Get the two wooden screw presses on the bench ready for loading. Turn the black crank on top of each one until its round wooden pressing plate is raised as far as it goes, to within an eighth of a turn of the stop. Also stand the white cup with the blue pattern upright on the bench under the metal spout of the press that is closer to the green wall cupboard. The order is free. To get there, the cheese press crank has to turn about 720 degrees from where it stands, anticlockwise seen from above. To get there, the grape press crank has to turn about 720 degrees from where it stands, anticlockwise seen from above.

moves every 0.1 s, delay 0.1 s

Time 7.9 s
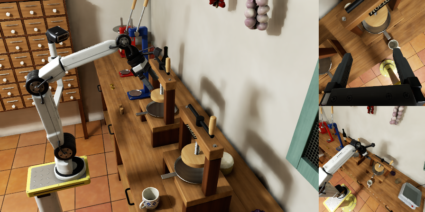C533 R495634492555582486477499403068

hold
R501501507500498499500
R502502519500494498500
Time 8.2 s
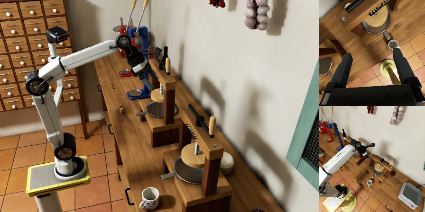C533 R495634493555582487478500402068

R503503534501490496500
R505504546501487495500
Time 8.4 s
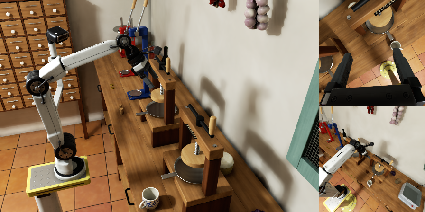C533 R496635500558581491485500401068

R507505554501484494500
R507505557501483494500
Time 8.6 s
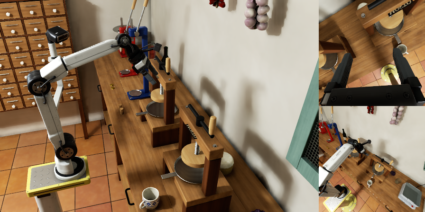C533 R497636511562578498496501400068

R506506558502483493500
R506507559502483493500
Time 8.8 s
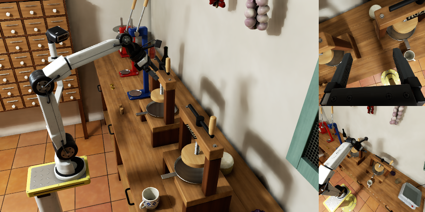C533 R499637527566574509511502401068

R506509560501482494500
R507510560501482494500
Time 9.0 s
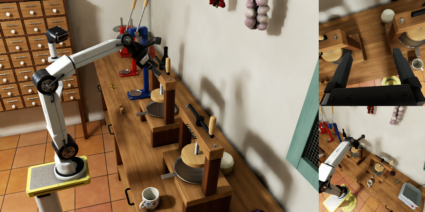C533 R500639536568572516521502402068

R507508557502483493500
R506505552502485494500
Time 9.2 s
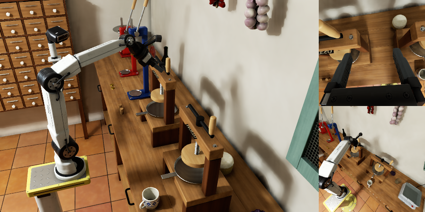C533 R501641548568569525533501406068

R505503544501487495500
R504503535501489496500
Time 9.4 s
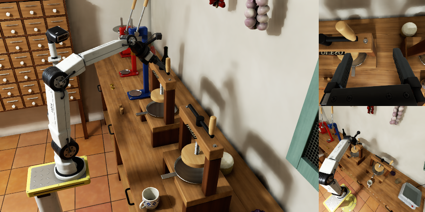C533 R503641558568566532542501409068

R502502522501493497500
R501501509
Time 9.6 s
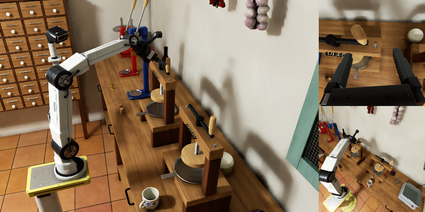C533 R503642563568564536547500412068

hold
hold
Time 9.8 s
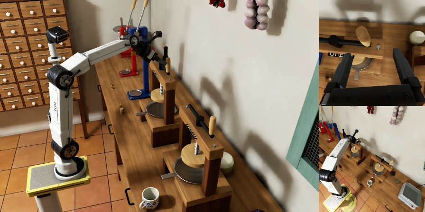C533 R503642564568564537548500412068

R501501501500500500493
R506506506500499500500
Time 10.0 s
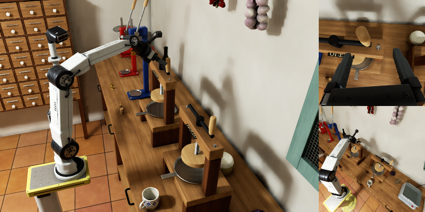C533 R503642564568564537548500412064

R513512513500499500486
R519518520501498499500
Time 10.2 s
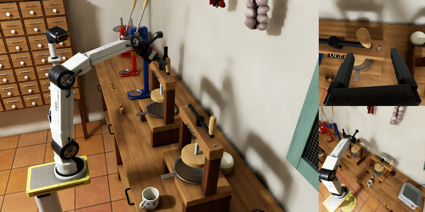C533 R506645566567564537548500413050

R521522525501498499488
R519520522
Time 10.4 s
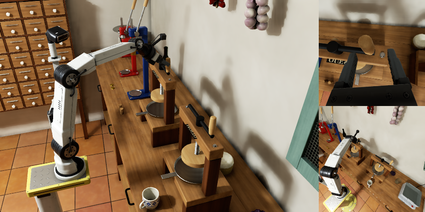C533 R510649572567563539550500413038

R514514515500499499500
R507507508
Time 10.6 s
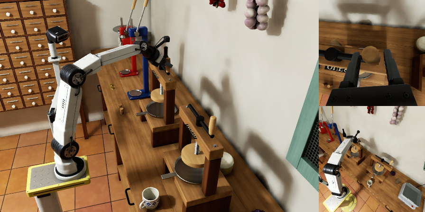C533 R514653575567563539550500414038

hold
hold
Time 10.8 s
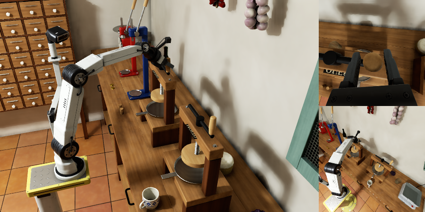C533 R514653576567563539551500414038

R500500500500500500484
hold
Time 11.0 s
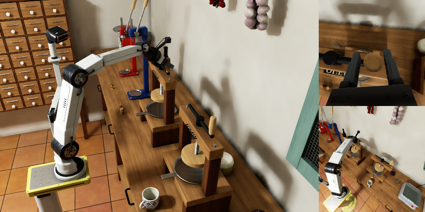C533 R514653576567562539551500414038

hold
hold
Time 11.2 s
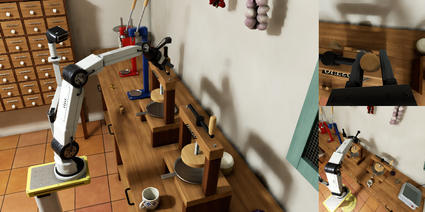C533 R515653575568563539550500413025

hold
R498500503500499501496
hold
R498500503501500500500
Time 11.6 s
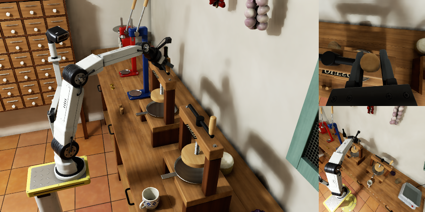C533 R515653575567563539550500414025

hold
hold
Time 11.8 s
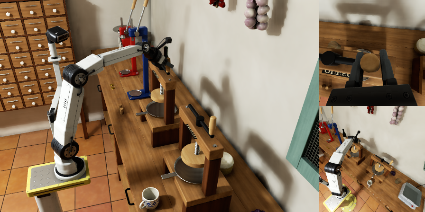C533 R515653575568563539550500413026

R511500508501500499500
R525501515502500498500
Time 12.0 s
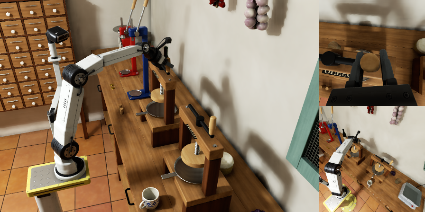C533 R515653575568563539550500413025

R535501527503500496500
R538502536504500495500
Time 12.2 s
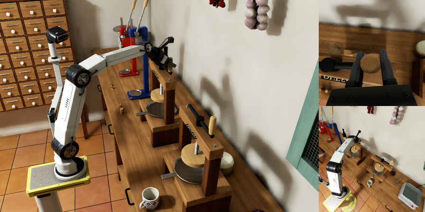C533 R522653578569561539550499413025

R531502546505498494500
R523502551504498494500
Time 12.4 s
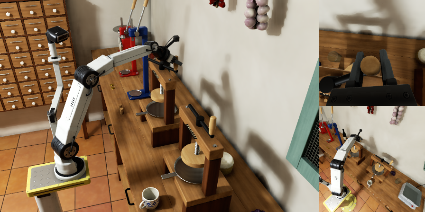C533 R530653586571557541550500414025

R512502551503497496506
R502502548503496497500
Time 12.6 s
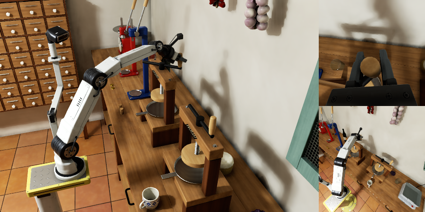C533 R534653596573553544552500415025

R496501546503496497500
R483502548502496497500
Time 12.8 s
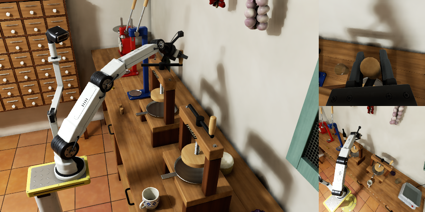C533 R534652605572550547555500416025

R470502549501495498500
R456502543501494500506
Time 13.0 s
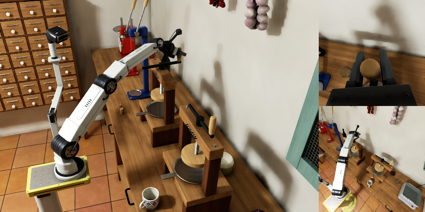C533 R529652618571548551558500419025

R450501531500494501500
R449501515498495502500
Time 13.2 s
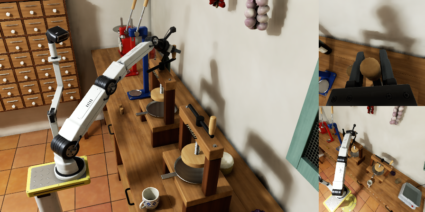C533 R521652623569548554561500421025

R452502503497496503500
R453503491497497504500
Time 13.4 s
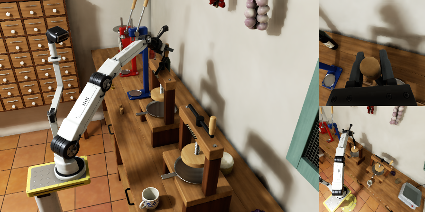C533 R511653626567549556564500423025

R453504481496498504500
R455505470495499505500
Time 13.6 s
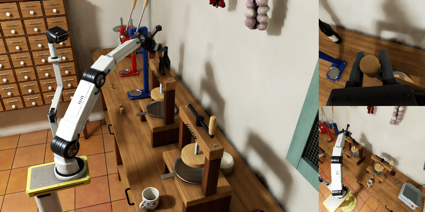C533 R499653624563552557567501425025

R459505460494499505500
R465505452494500505500
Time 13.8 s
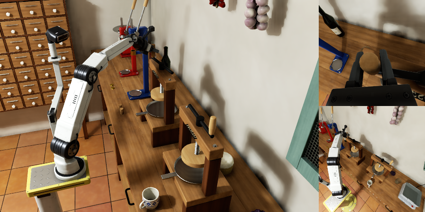C533 R489653617560556557568501427026

R472504446494501506500
R482503443494503506500
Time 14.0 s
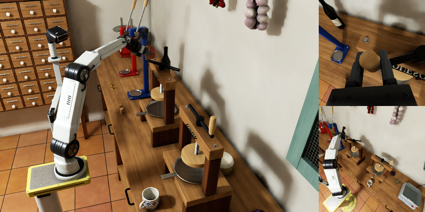C533 R483653606559560555568501426026

R493502442494504505500
R505502444495507504500
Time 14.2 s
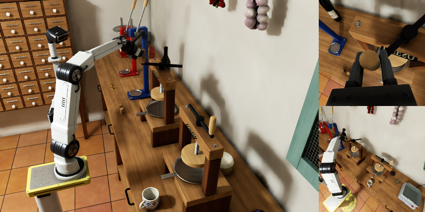C533 R481654595558563551566500425026

R518502446497508504500
R531502451498509503500
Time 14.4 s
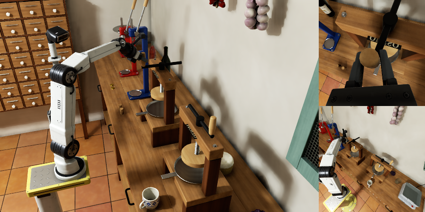C533 R483654587559565548563500423026

R543500461499510501500
R552499474500510499500
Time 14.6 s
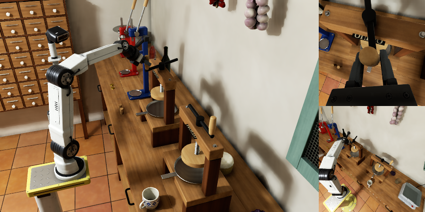C533 R490654578560567545559501419026

R557499489501508497500
R558499504503506495506
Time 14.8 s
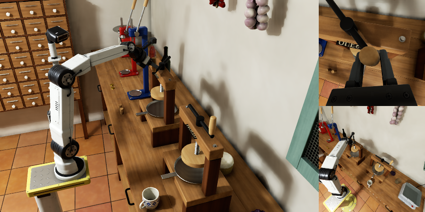C533 R501654573563566541554500416026

R556498519504504495500
R553498531504502494500
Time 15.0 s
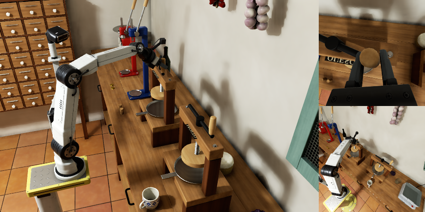C533 R513654574567563539551500414026

R548498540504500493500
R538498545505498494500
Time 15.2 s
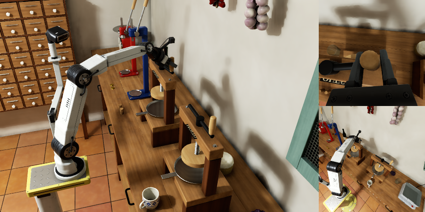C533 R524653581570560539550499413026

R526499548505498495500
R517499547504498495500
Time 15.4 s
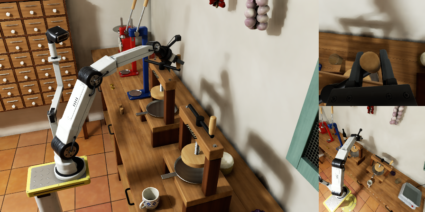C533 R531653590571556543552501414026

R508500545503497495506
R500500543502497496500
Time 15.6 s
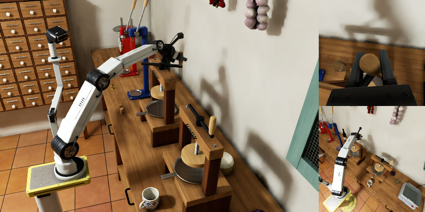C533 R534653600572552546553501415025

R494500542502497496500
R482501543502495497500
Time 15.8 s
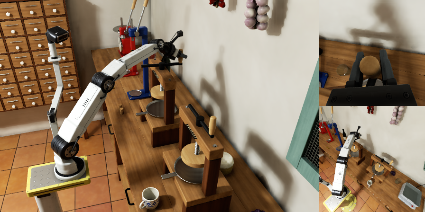C533 R533653610572549548555500417025

R470502544501494499500
R457503537500494500506
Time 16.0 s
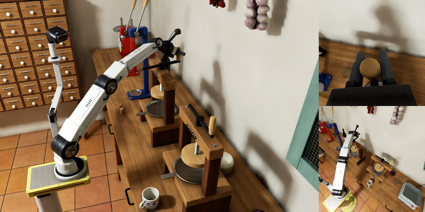C533 R530653617571547551558500419025

R449503526499495501500
R447502512498496503500
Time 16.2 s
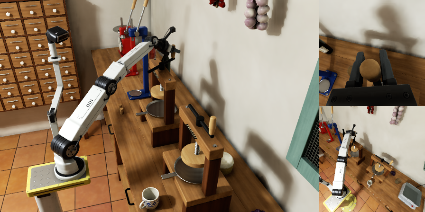C533 R521653624569547554562500421025

R448501498497496504500
R449500487496497504500
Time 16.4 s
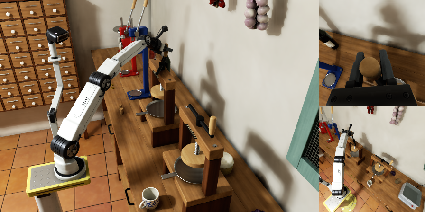C533 R510653626566550556564501423025

R449499477496498504500
R451498468495498505500
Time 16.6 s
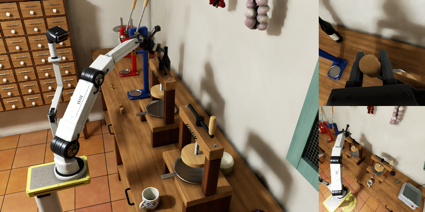C533 R499653624564553557566500425025

R456498458495499505500
R463497450495500505500
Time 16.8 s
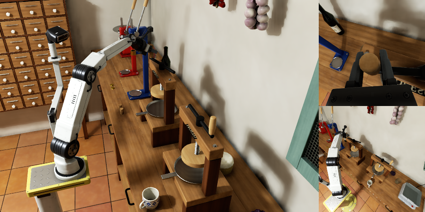C533 R489654617561557556568500426026

R473498445495501505500
R482499444496503505500
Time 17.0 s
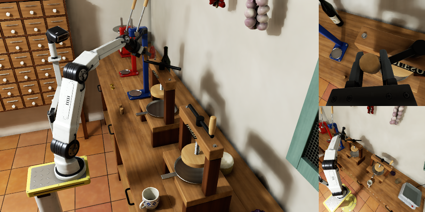C533 R482654604559561553567500426026

R495499445496505505500
R509500448496507504500
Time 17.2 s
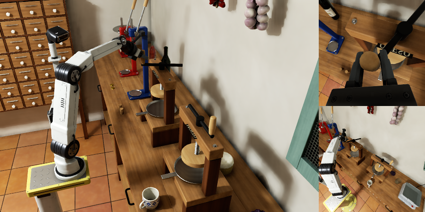C533 R481654593558564550565500424026

R524501451498508503500
R537501457499509502500
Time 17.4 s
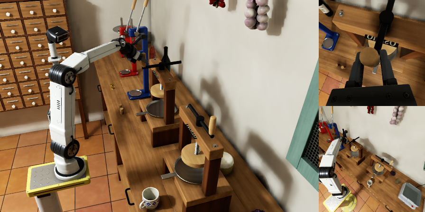C533 R484654585559566547562500422026

R549501469500510500500
R553501483500509498500
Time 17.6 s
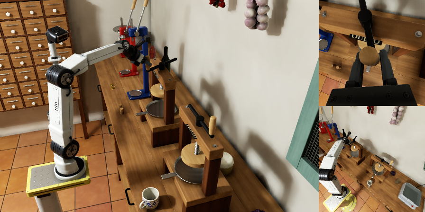C533 R492654577560567544558501418026

R545500495501506497500
R532500501
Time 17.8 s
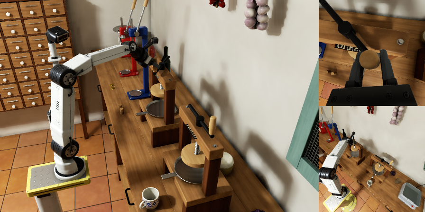C533 R502654574563566540553500415026

R518500503501502498500
hold
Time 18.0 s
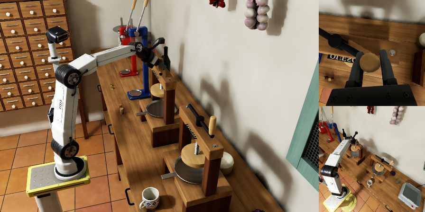C533 R508654574565565540552500415026

hold
hold
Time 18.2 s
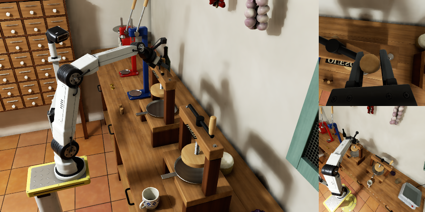C533 R508654574565565539552500414026

R500500500500500500500
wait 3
R500500500500500500514
R500500500500500500511
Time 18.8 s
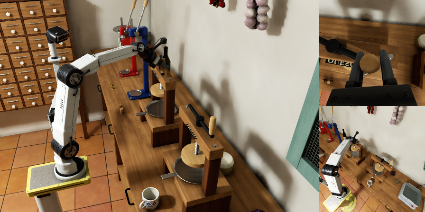C533 R508654574565565539552500414026

hold
hold
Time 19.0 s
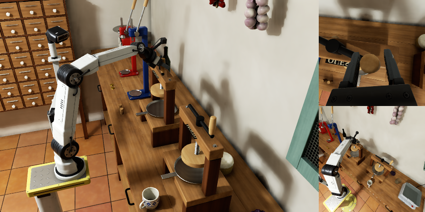C533 R508654574565565539552500414037

R499499500500500500508
R494491496
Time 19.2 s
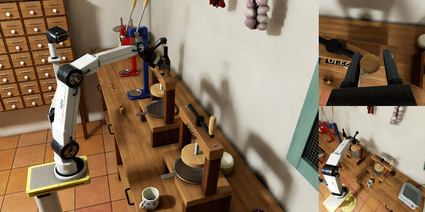C533 R508654574565565539552500414037

R487481490500500500518
R483472480501502500500
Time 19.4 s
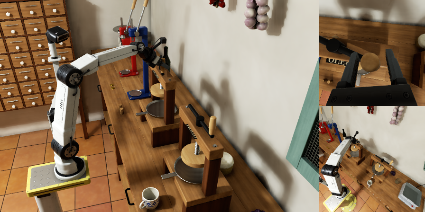C533 R506650572566564539552500414058

R483469470500504500504
R495478459500507500500
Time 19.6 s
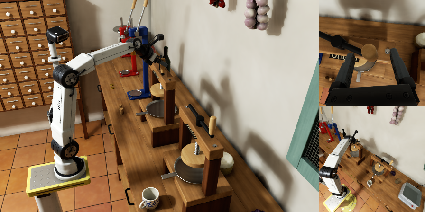C533 R503645568566564539550500413062

R509490450500511500500
R517499445500513499500
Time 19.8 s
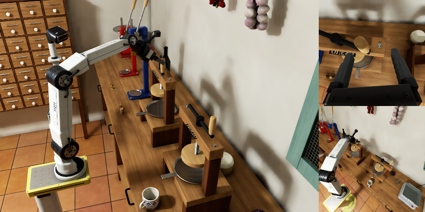C533 R503641559568564535545500411062

R520503443500513499500
R523503445500513500500
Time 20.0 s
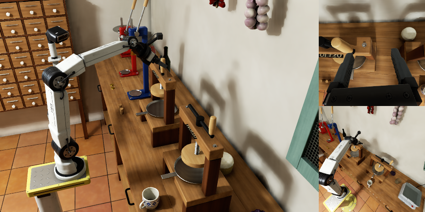C533 R506641547572564528536500407062

R524502447500514500505
R522503446499514500500
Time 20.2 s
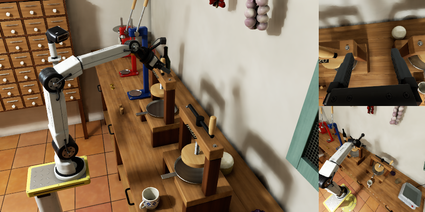C533 R511641535574564521527501404062

R521504445499513499500
R521504446500513499500
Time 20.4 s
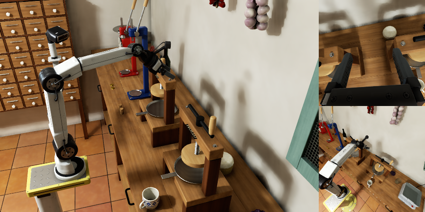C533 R516642524576564513517500401067

R521504447500514499500
R522504449500514500500
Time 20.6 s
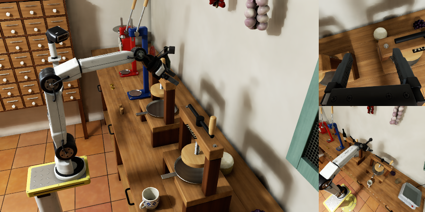C533 R520643512577563506508500400067

R522504449500513500500
R521504447499513500500
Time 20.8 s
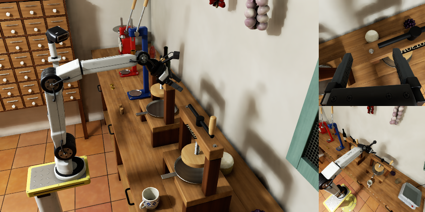C533 R525644501578563498498500400067

R520504446499514499500
R520502446500514499500
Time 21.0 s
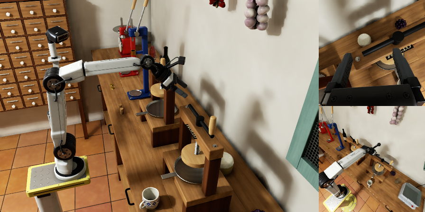C533 R530645487577563489485500401067

R520501446500513499500
R518502451500512500500
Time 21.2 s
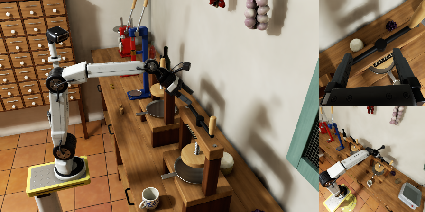C533 R533645478576562483478500402067

R516502457500511500500
R514503463500510500500
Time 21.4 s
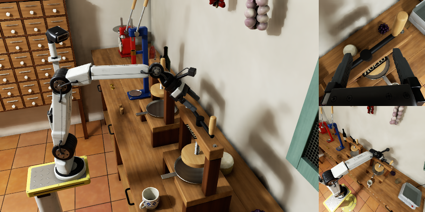C533 R537646468575563477470500405067

R512503469499508499500
R508502482
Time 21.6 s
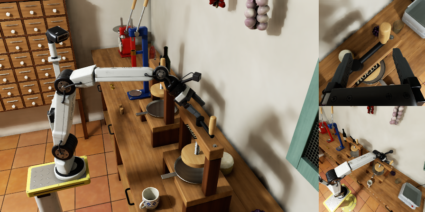C533 R540646461573563472464500407067

R503500494500501500500
hold
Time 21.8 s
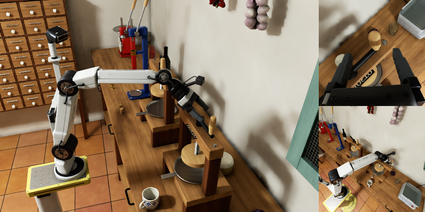C533 R541647458573562470462500408067

hold
R508507496500501500494
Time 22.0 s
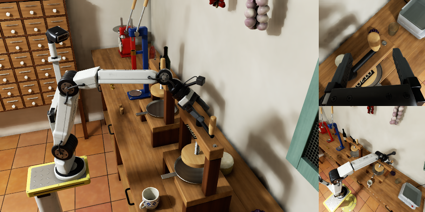C533 R541646458572562470462500408067

R516515492500501500482
R523521488
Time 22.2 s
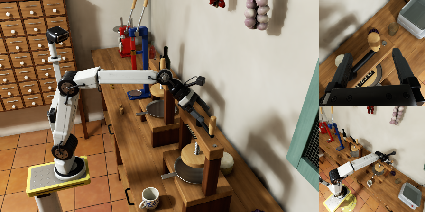C533 R543648457572562470461500408051

R526521487500500499489
R522519488
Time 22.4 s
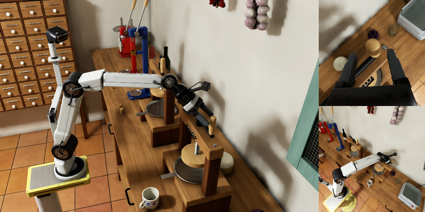C533 R548653454572562469461500408040

R515513492
R508507496
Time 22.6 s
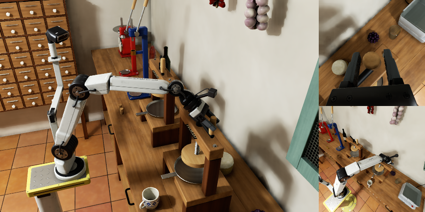C533 R553657452572562469461500408038

hold
hold
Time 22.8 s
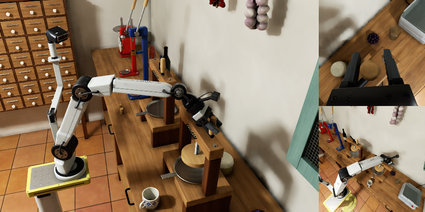C533 R554658451572562469461501408038

R500500500500500500484
hold
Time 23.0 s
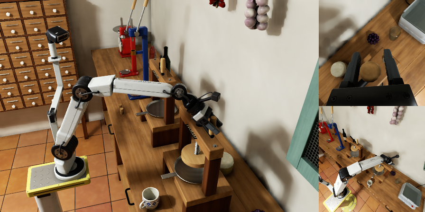C533 R554658451572562469461500408038

hold
hold
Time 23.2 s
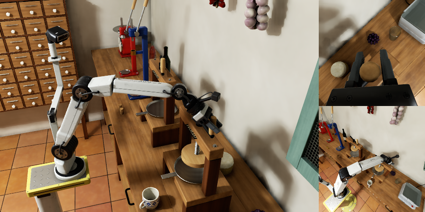C533 R554658451573562469461501408025

hold
R500500500500500501496
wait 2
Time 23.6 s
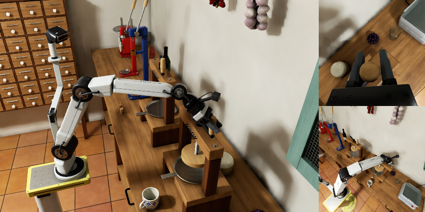C533 R554658451572562470461500408025

R512499506499499499500
R526499513499498498500
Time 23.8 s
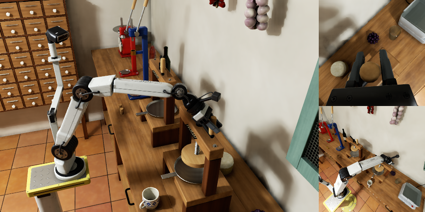C533 R555658451572562469461500408025

R537498526500497498500
R539497538500496498500
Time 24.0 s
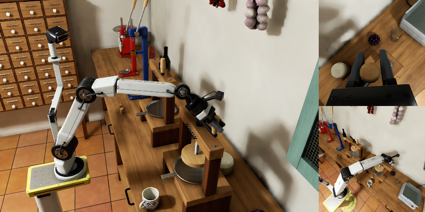C533 R561658454573561471463500407025

R532496550499495498500
R520496557499494498500
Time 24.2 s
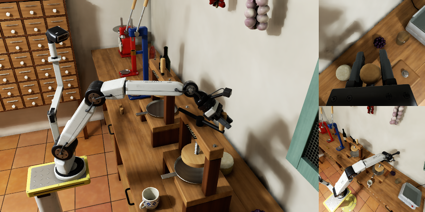C533 R569657462575560473466500406025

R504497560500493499500
R489498559501494500506
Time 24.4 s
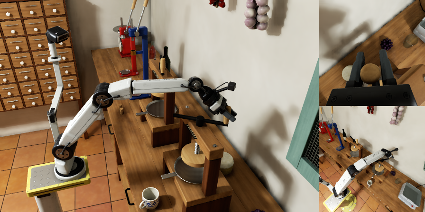C533 R572657474577559476471500404025

R476498555501495501500
R467498550501495501500
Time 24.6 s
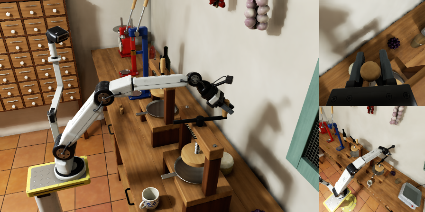C533 R568657488578560481476500403025

R458499540501496502500
R451500530501496502500
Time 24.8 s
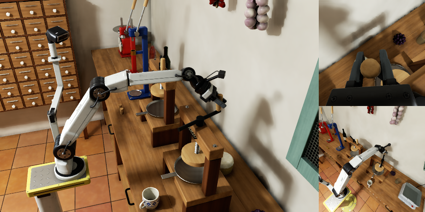C533 R562657495578560483479500402025

R446502519500497503500
R443503511500499504500
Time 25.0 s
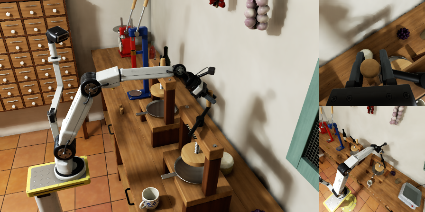C533 R552657501578561486482500402025

R443503502501500504500
R442503495502500504500
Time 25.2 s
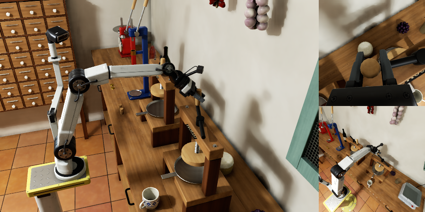C533 R541657501576563486483499401025

R445502487501503503500
R500500501500500500500
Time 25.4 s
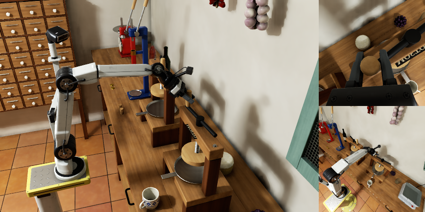C533 R533657499576564486483499401025

hold
R498500500
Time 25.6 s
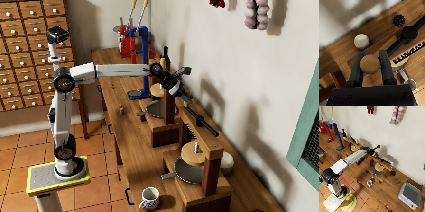C533 R533657499576564486483499401026

hold
hold
R499500500
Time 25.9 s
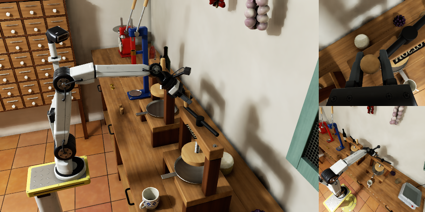C533 R533657499576564487483499401026

R500500500
R498500498
R488501492500501501500
R476501484501503502500
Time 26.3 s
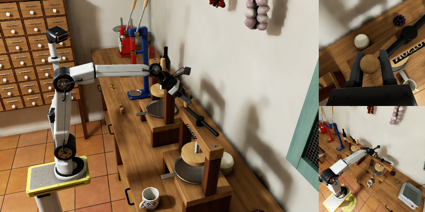C533 R531657498576564487483499401026

R469501474501505502500
R467500466500507503500
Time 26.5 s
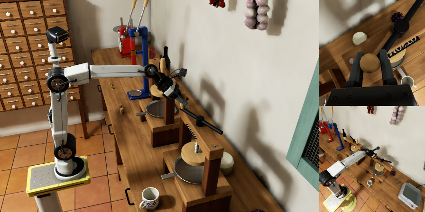C533 R525657493575565485481500402025

R471501459500508503500
R479501455501509502506
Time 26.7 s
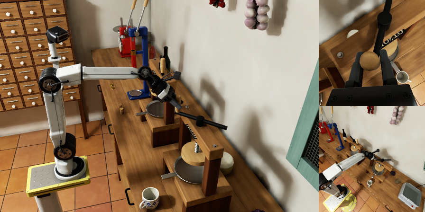C533 R519657485573566482476500403026

R490500453500509502500
R501500453500510501500
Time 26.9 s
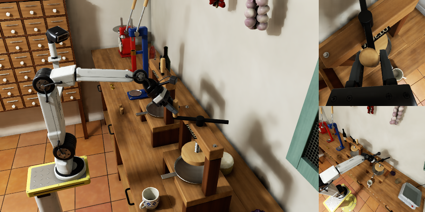C533 R517657476571567479471500404026

R514500456500509500500
R526500460499507499500
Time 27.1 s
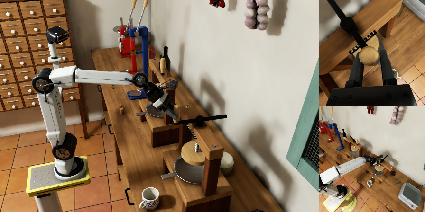C533 R519657467570567475465501406026

R534500464499506499500
R540500469499505498500
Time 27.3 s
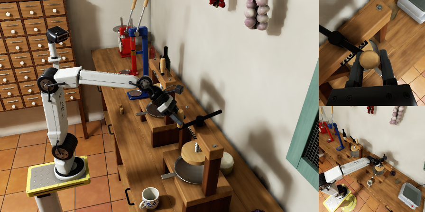C533 R525657459569567471461500408026

R545500475499503497500
R548500482499501496506
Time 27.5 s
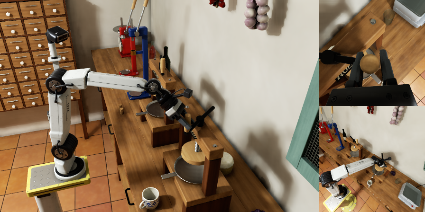C533 R534657453569566469459500409026

R549500489
R550500496499500497500
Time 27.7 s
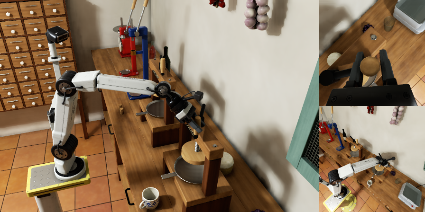C533 R543657450570564468459500409025

R549501505499498497500
R548501513499498497506
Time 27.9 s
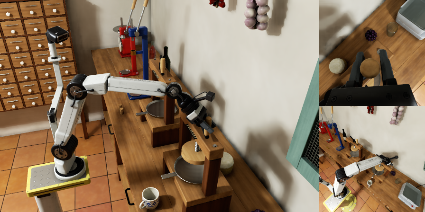C533 R553657451572563469460500408025

R544501523499497497500
R538500530499496497500
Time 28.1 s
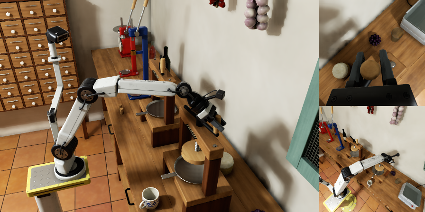C533 R562657455573561470462500407025

R530500540500495498500
R522500548500495499506
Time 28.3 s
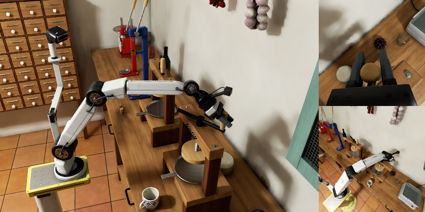C533 R570657465576560473467500406025

R511500552500494499500
R501500550500495500500
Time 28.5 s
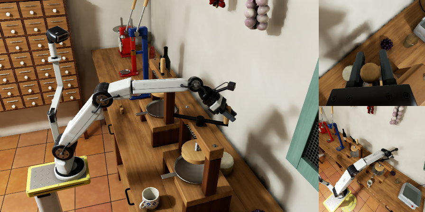C533 R572657473577559476470500405025

R491500546500495500500
R481500543501495501500
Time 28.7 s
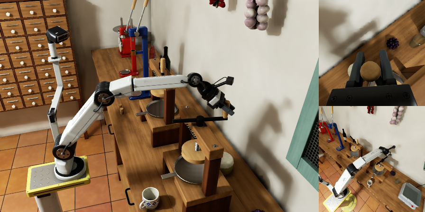C533 R571657482578559479474500404025

R472500537501495502500
R465500531500496502500
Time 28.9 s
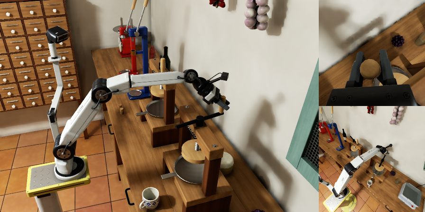C533 R566657491578560483478501403025

R458499524500497502500
R452499518500498503500
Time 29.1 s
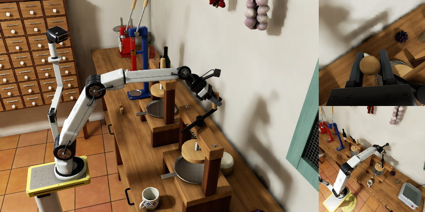C533 R559657497578561485481501402025

R449499510500498504500
R449498502
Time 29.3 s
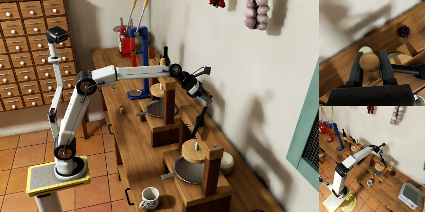C533 R549657501577562487483501401026

R450498494499501503500
R451498488499502503500
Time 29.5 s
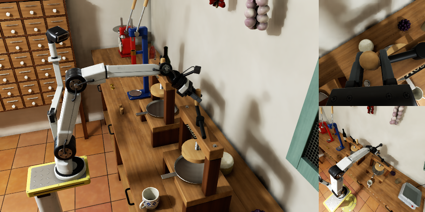C533 R538657501576564488483501401026

R453498481500503503500
R455498475500504503500
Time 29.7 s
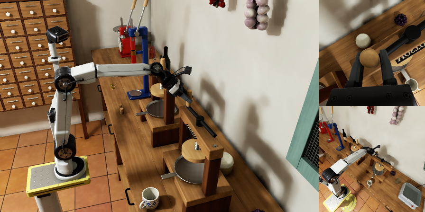C533 R529657498575565487482500402026

R462499469500505502500
R468499464500507502500
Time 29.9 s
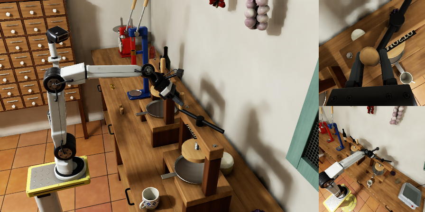C533 R522657492574566484479500402026

R477499458501508502500
R487499455501509501500
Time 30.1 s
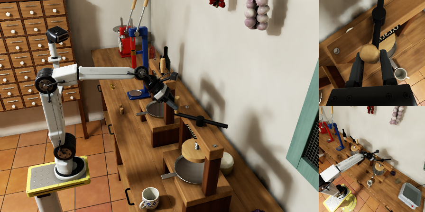C533 R516657481572567481474500404026

R500499452500509500500
R512499452499509500500
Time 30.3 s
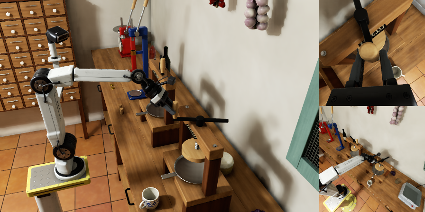C533 R516657474571567478469501405026

R523500455499508499500
R531501460499507498506
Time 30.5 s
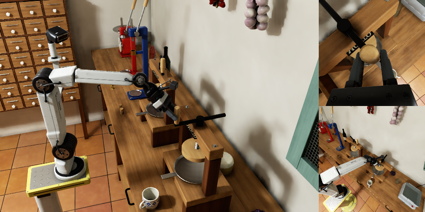C533 R521657463569567473463500407026

R537501466499505498500
R542501473499503498500
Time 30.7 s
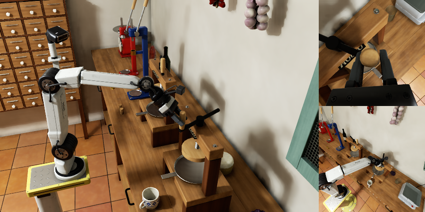C533 R527657457569566471461500408026

R546500480499503497500
R546499487
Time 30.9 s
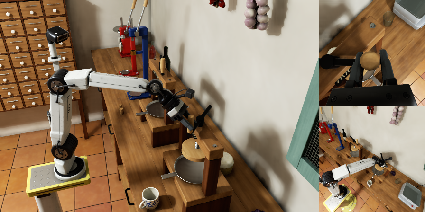C533 R538657452569565468458499409026

R541500493500500497500
R532501497
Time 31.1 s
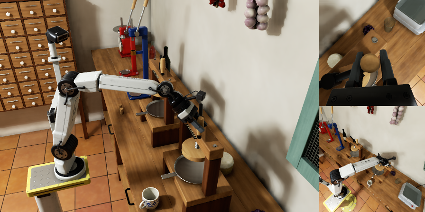C533 R544657451570564468459500409025

R519501499499500498506
hold
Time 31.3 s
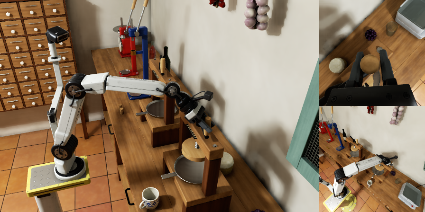C533 R548657451571563468459500409025

R502501498500500500500
hold
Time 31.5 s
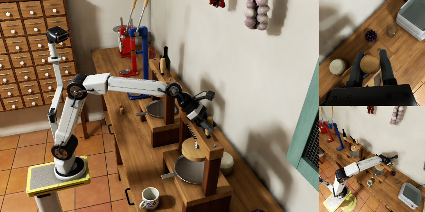C533 R549657451571563468459500409025

hold
hold
R500500500
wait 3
R500500500500500500515
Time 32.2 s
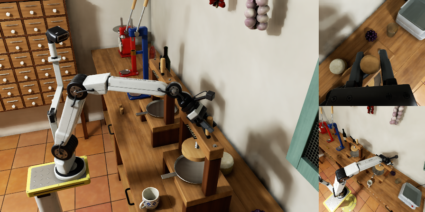C533 R549657451571563468459500409025

R500500500500500500511
hold
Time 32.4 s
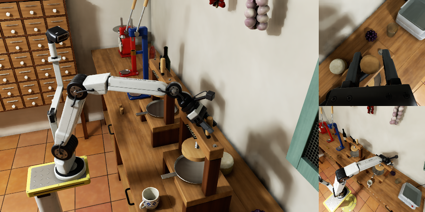C533 R549657451571563468459500409036

hold
R498497500500500500508
R492490502
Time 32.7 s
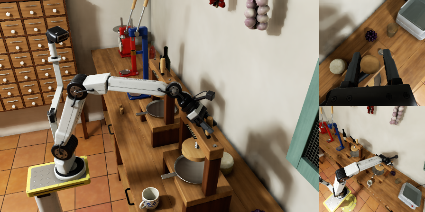C533 R549657451571563468459500409036

R483483505500501500514
R471478511
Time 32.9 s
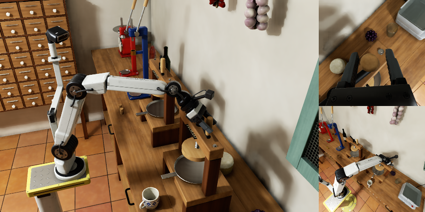C533 R545653452571563468459500409056

R462483514500503500500
R457502512500506500500
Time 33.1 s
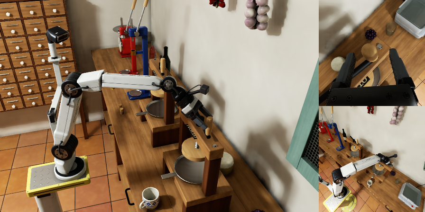C533 R537649455570563467457500410056

R457522509500509500500
R461534508500510500500
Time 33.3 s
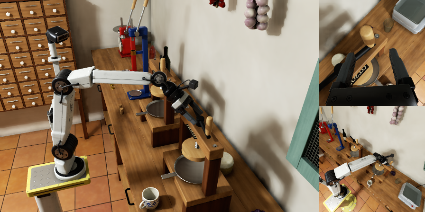C533 R530651456569563464453500412056

R465539508501510501503
R465540507501510501500
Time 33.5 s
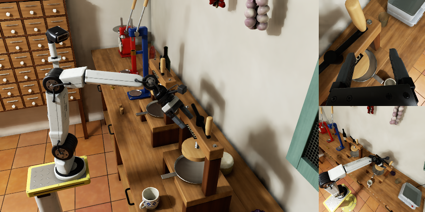C533 R522659458566563459447500415057

R465539507500510501493
R465539506500510500500
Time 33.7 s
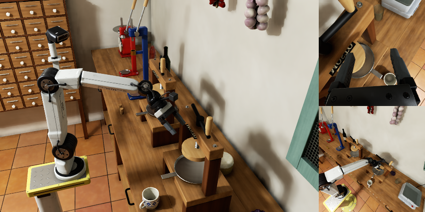C533 R515667460563563454441500419059

R464540506501510500492
R463540506501510500500
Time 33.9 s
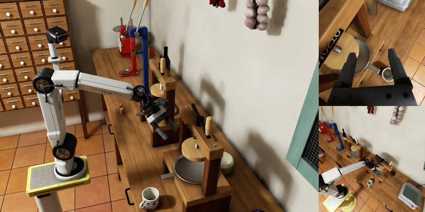C533 R507676461559563450435500424050

R464540506500509501500
R466541505500509501500
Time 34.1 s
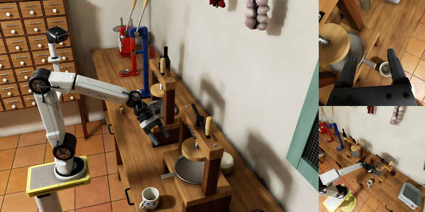C533 R498686463555563445429500429050

R468543506501509500496
R470546508501508500500
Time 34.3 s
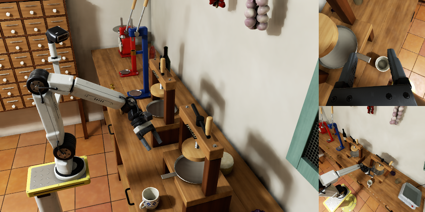C533 R491695464551564442425501434046

R474549509500507501497
R481551508500505501500
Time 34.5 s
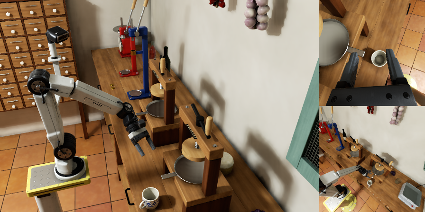C533 R486703466549564440422500437043

R491553506
R502552504501500500500
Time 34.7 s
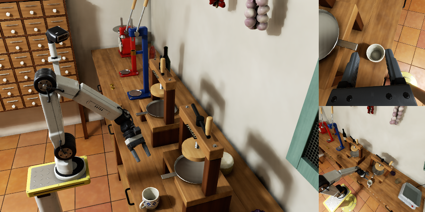C533 R483714467546564438420500440043

R511550503501497500495
R519546502501494501500
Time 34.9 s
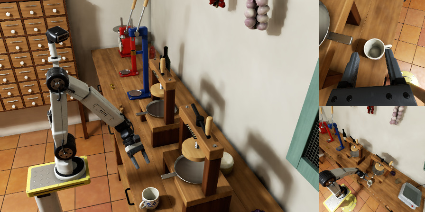C533 R484725468547564439421500439038

R522539502501493501500
R518529503501495500500
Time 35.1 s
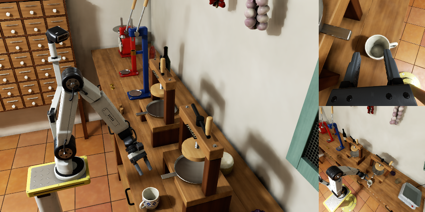C533 R489736468550565442425500434038

R512518502500497500500
R506508501500498500500
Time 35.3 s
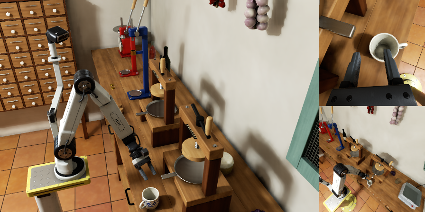C533 R492741469551565444426500433038

hold
hold
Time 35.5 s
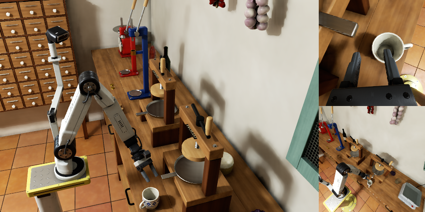C533 R493741469552565444427500432038

hold
R503506496500500500503
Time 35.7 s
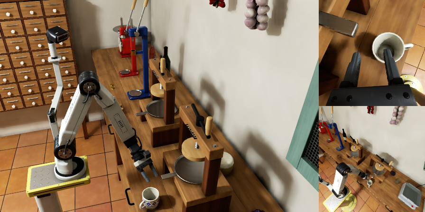C533 R493741469552565444427500432038

R507513492500500500496
R510521489
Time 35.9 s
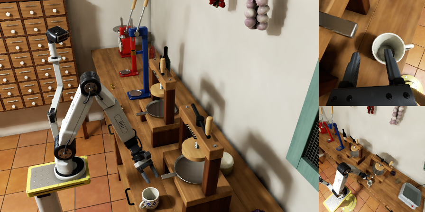C533 R494744467552565444427500432035

R510526488500500500496
R508526489
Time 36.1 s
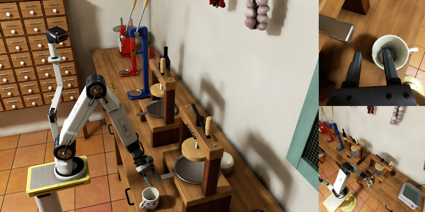C533 R497751464552565444427500432031

R507522492500500499497
R505518494
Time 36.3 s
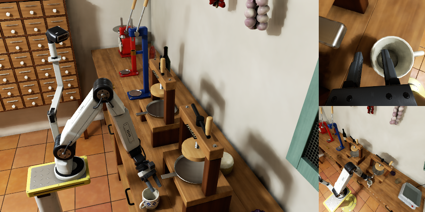C533 R498755463552565444427500432028

R504515496500500500500
R502509498
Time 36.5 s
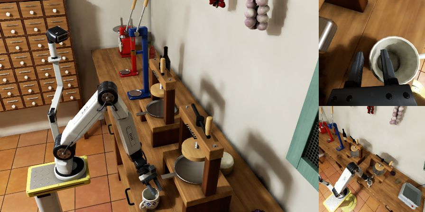C533 R499758462552565444427500432028

hold
hold
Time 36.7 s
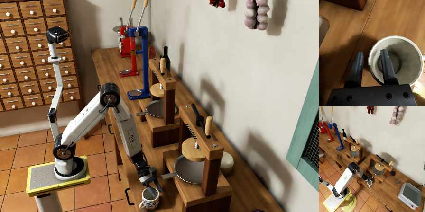C533 R499758462552565444427500432028

R500499500500500500479
hold
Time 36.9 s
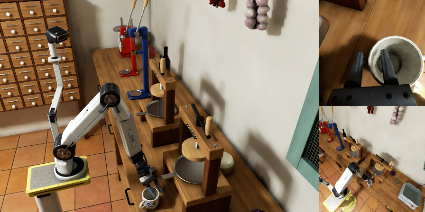C533 R499758462552565444427500432010

R500500500
hold
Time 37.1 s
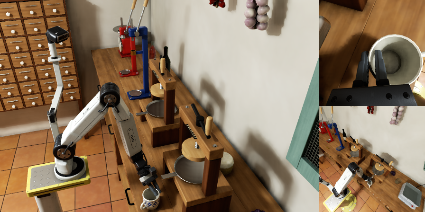C533 R499758462552565444427500432010

R500500500
R500495500500500500497
R500490500
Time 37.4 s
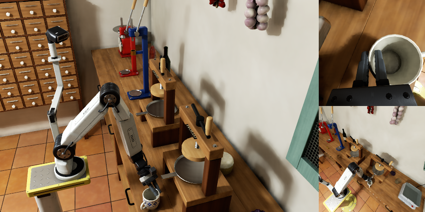C533 R499757462552565444427500432010

R500488500
R500490500
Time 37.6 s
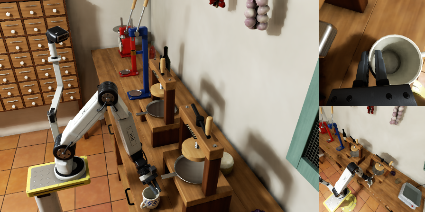C533 R499755462552565444427500432010

R500494500
hold
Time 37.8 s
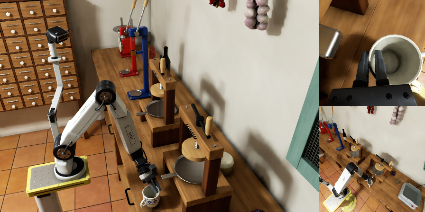C533 R499754462552565444427500432010

hold
R502500503500496500497
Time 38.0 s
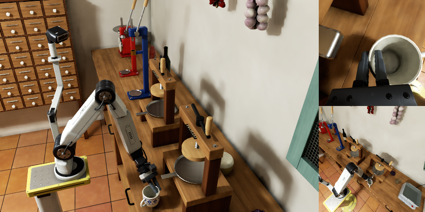C533 R499754462552565444427500432010

R506500507500492500497
R509501510500488500497
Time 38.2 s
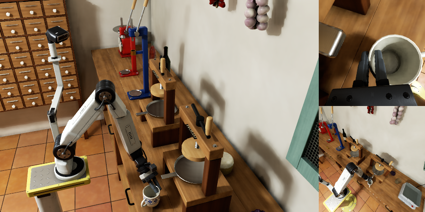C533 R500754463555565447431500428010

R512501513500485500497
R513501514500483500497
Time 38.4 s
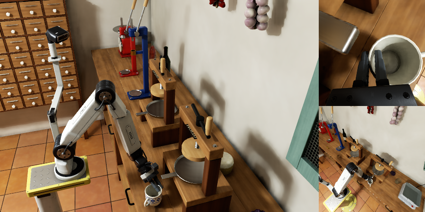C533 R503754466562565455441500419010

R513501515500483500497
R511503514500484500497
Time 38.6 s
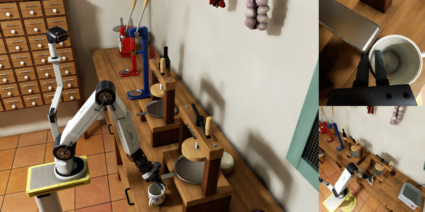C533 R505754469566565461449500414010

R510506511499487500497
R507509506499492500497
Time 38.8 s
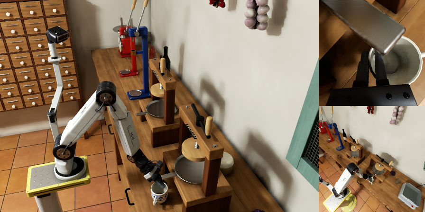C533 R507756471569565468458500409010

R503510503500496500497
R501507501500498500497
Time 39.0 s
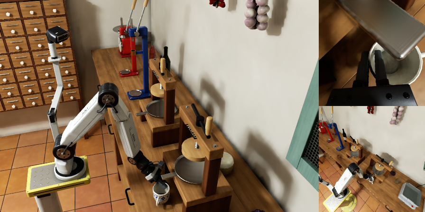C533 R508758472570565470461500408010

hold
R500502499500500500497
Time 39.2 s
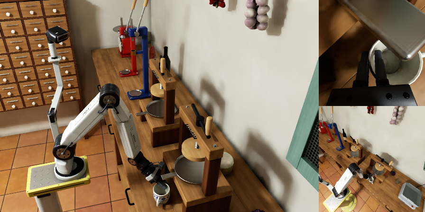C533 R508758472570565470462500408010

R500502499501500500497
R500502499500500500497
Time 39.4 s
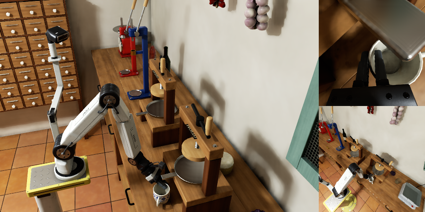C533 R508758472570565471461500408009

R500502500500500499497
R500502500500500499497
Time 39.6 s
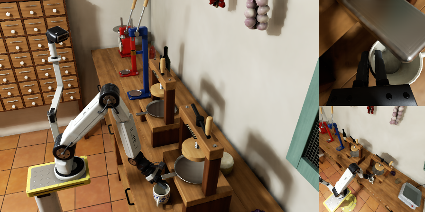C533 R508758472570565470461500408009

R500502499500500500497
R500502499500500500497
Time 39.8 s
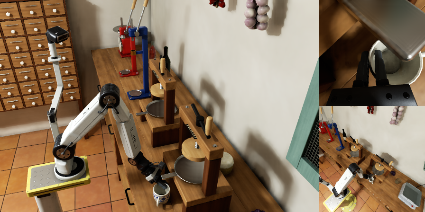C533 R508758472570565470461500408009

hold
R500500500500500500500
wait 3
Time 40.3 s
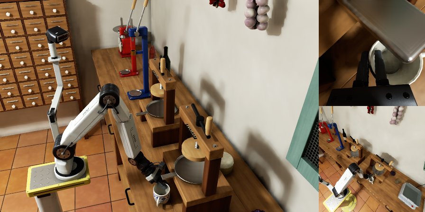C533 R508758472570565471461500408009

R500500500500500500519
hold
hold
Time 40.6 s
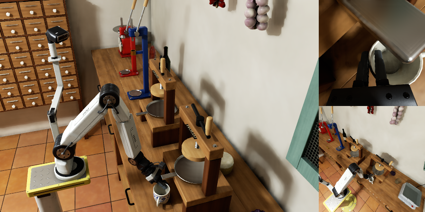C533 R508758472570566471461500408020

hold
hold
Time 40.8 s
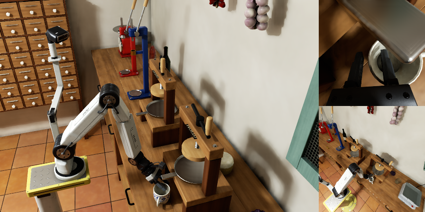C533 R508758472570565471461500408028

R496495501500500499500
R490488503500500499503
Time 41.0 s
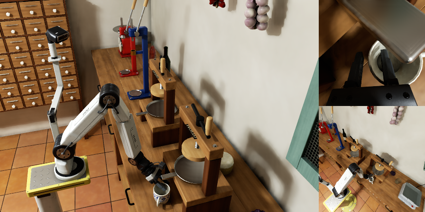C533 R508758472570565471461500408028

R485480505500501499500
R482474506500503500506
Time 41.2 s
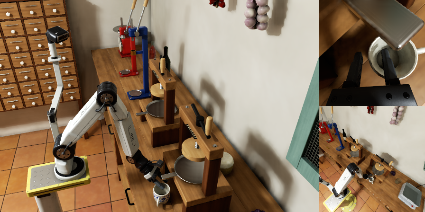C533 R505753473570565470461500408031

R483470507500507500500
R484467506500511500506
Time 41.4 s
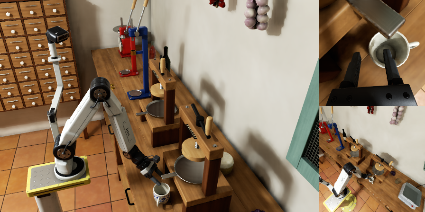C533 R501747475569565467457500410037

R485466504500514500500
R487466502500516500500
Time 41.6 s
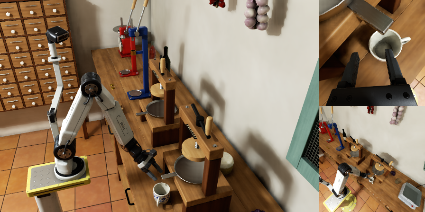C533 R498740476566564460448500415043

R487468502500516500505
R488469503500515500500
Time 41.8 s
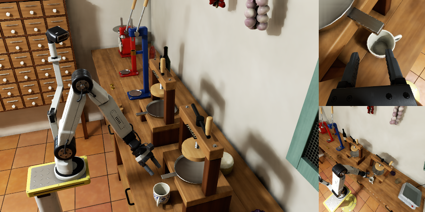C533 R494731476559564452437500423048

R489474503500513500503
R491482501500510501500
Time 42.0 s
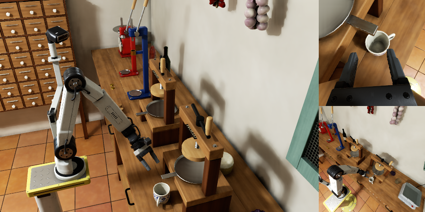C533 R493727477556564448431501427051

R494490500500506501500
R498496500500503500500
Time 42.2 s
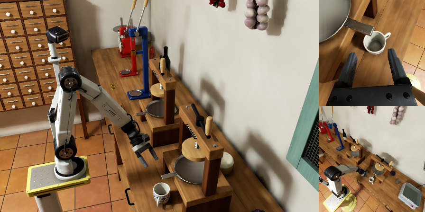C533 R491724477553565445428500431051

hold
hold
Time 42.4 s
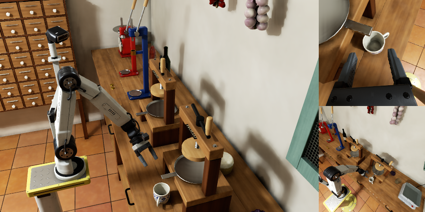C533 R491724477552565445427500431051

hold
hold
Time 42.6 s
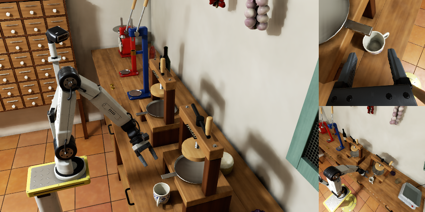C533 R491724477552565445427500431051

hold
hold
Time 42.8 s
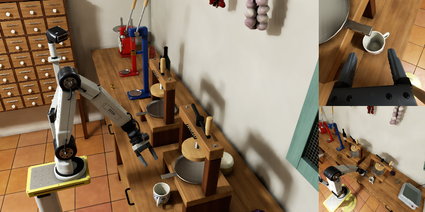C533 R491724477552565445427500431051

hold
hold
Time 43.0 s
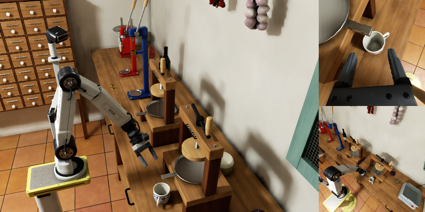C533 R491724477552565445427500431051

hold
hold
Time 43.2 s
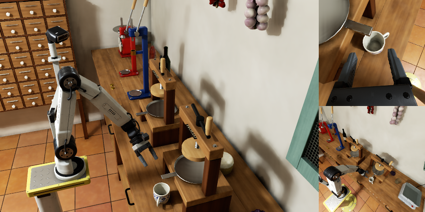C533 R491724477552565445427500431051

done
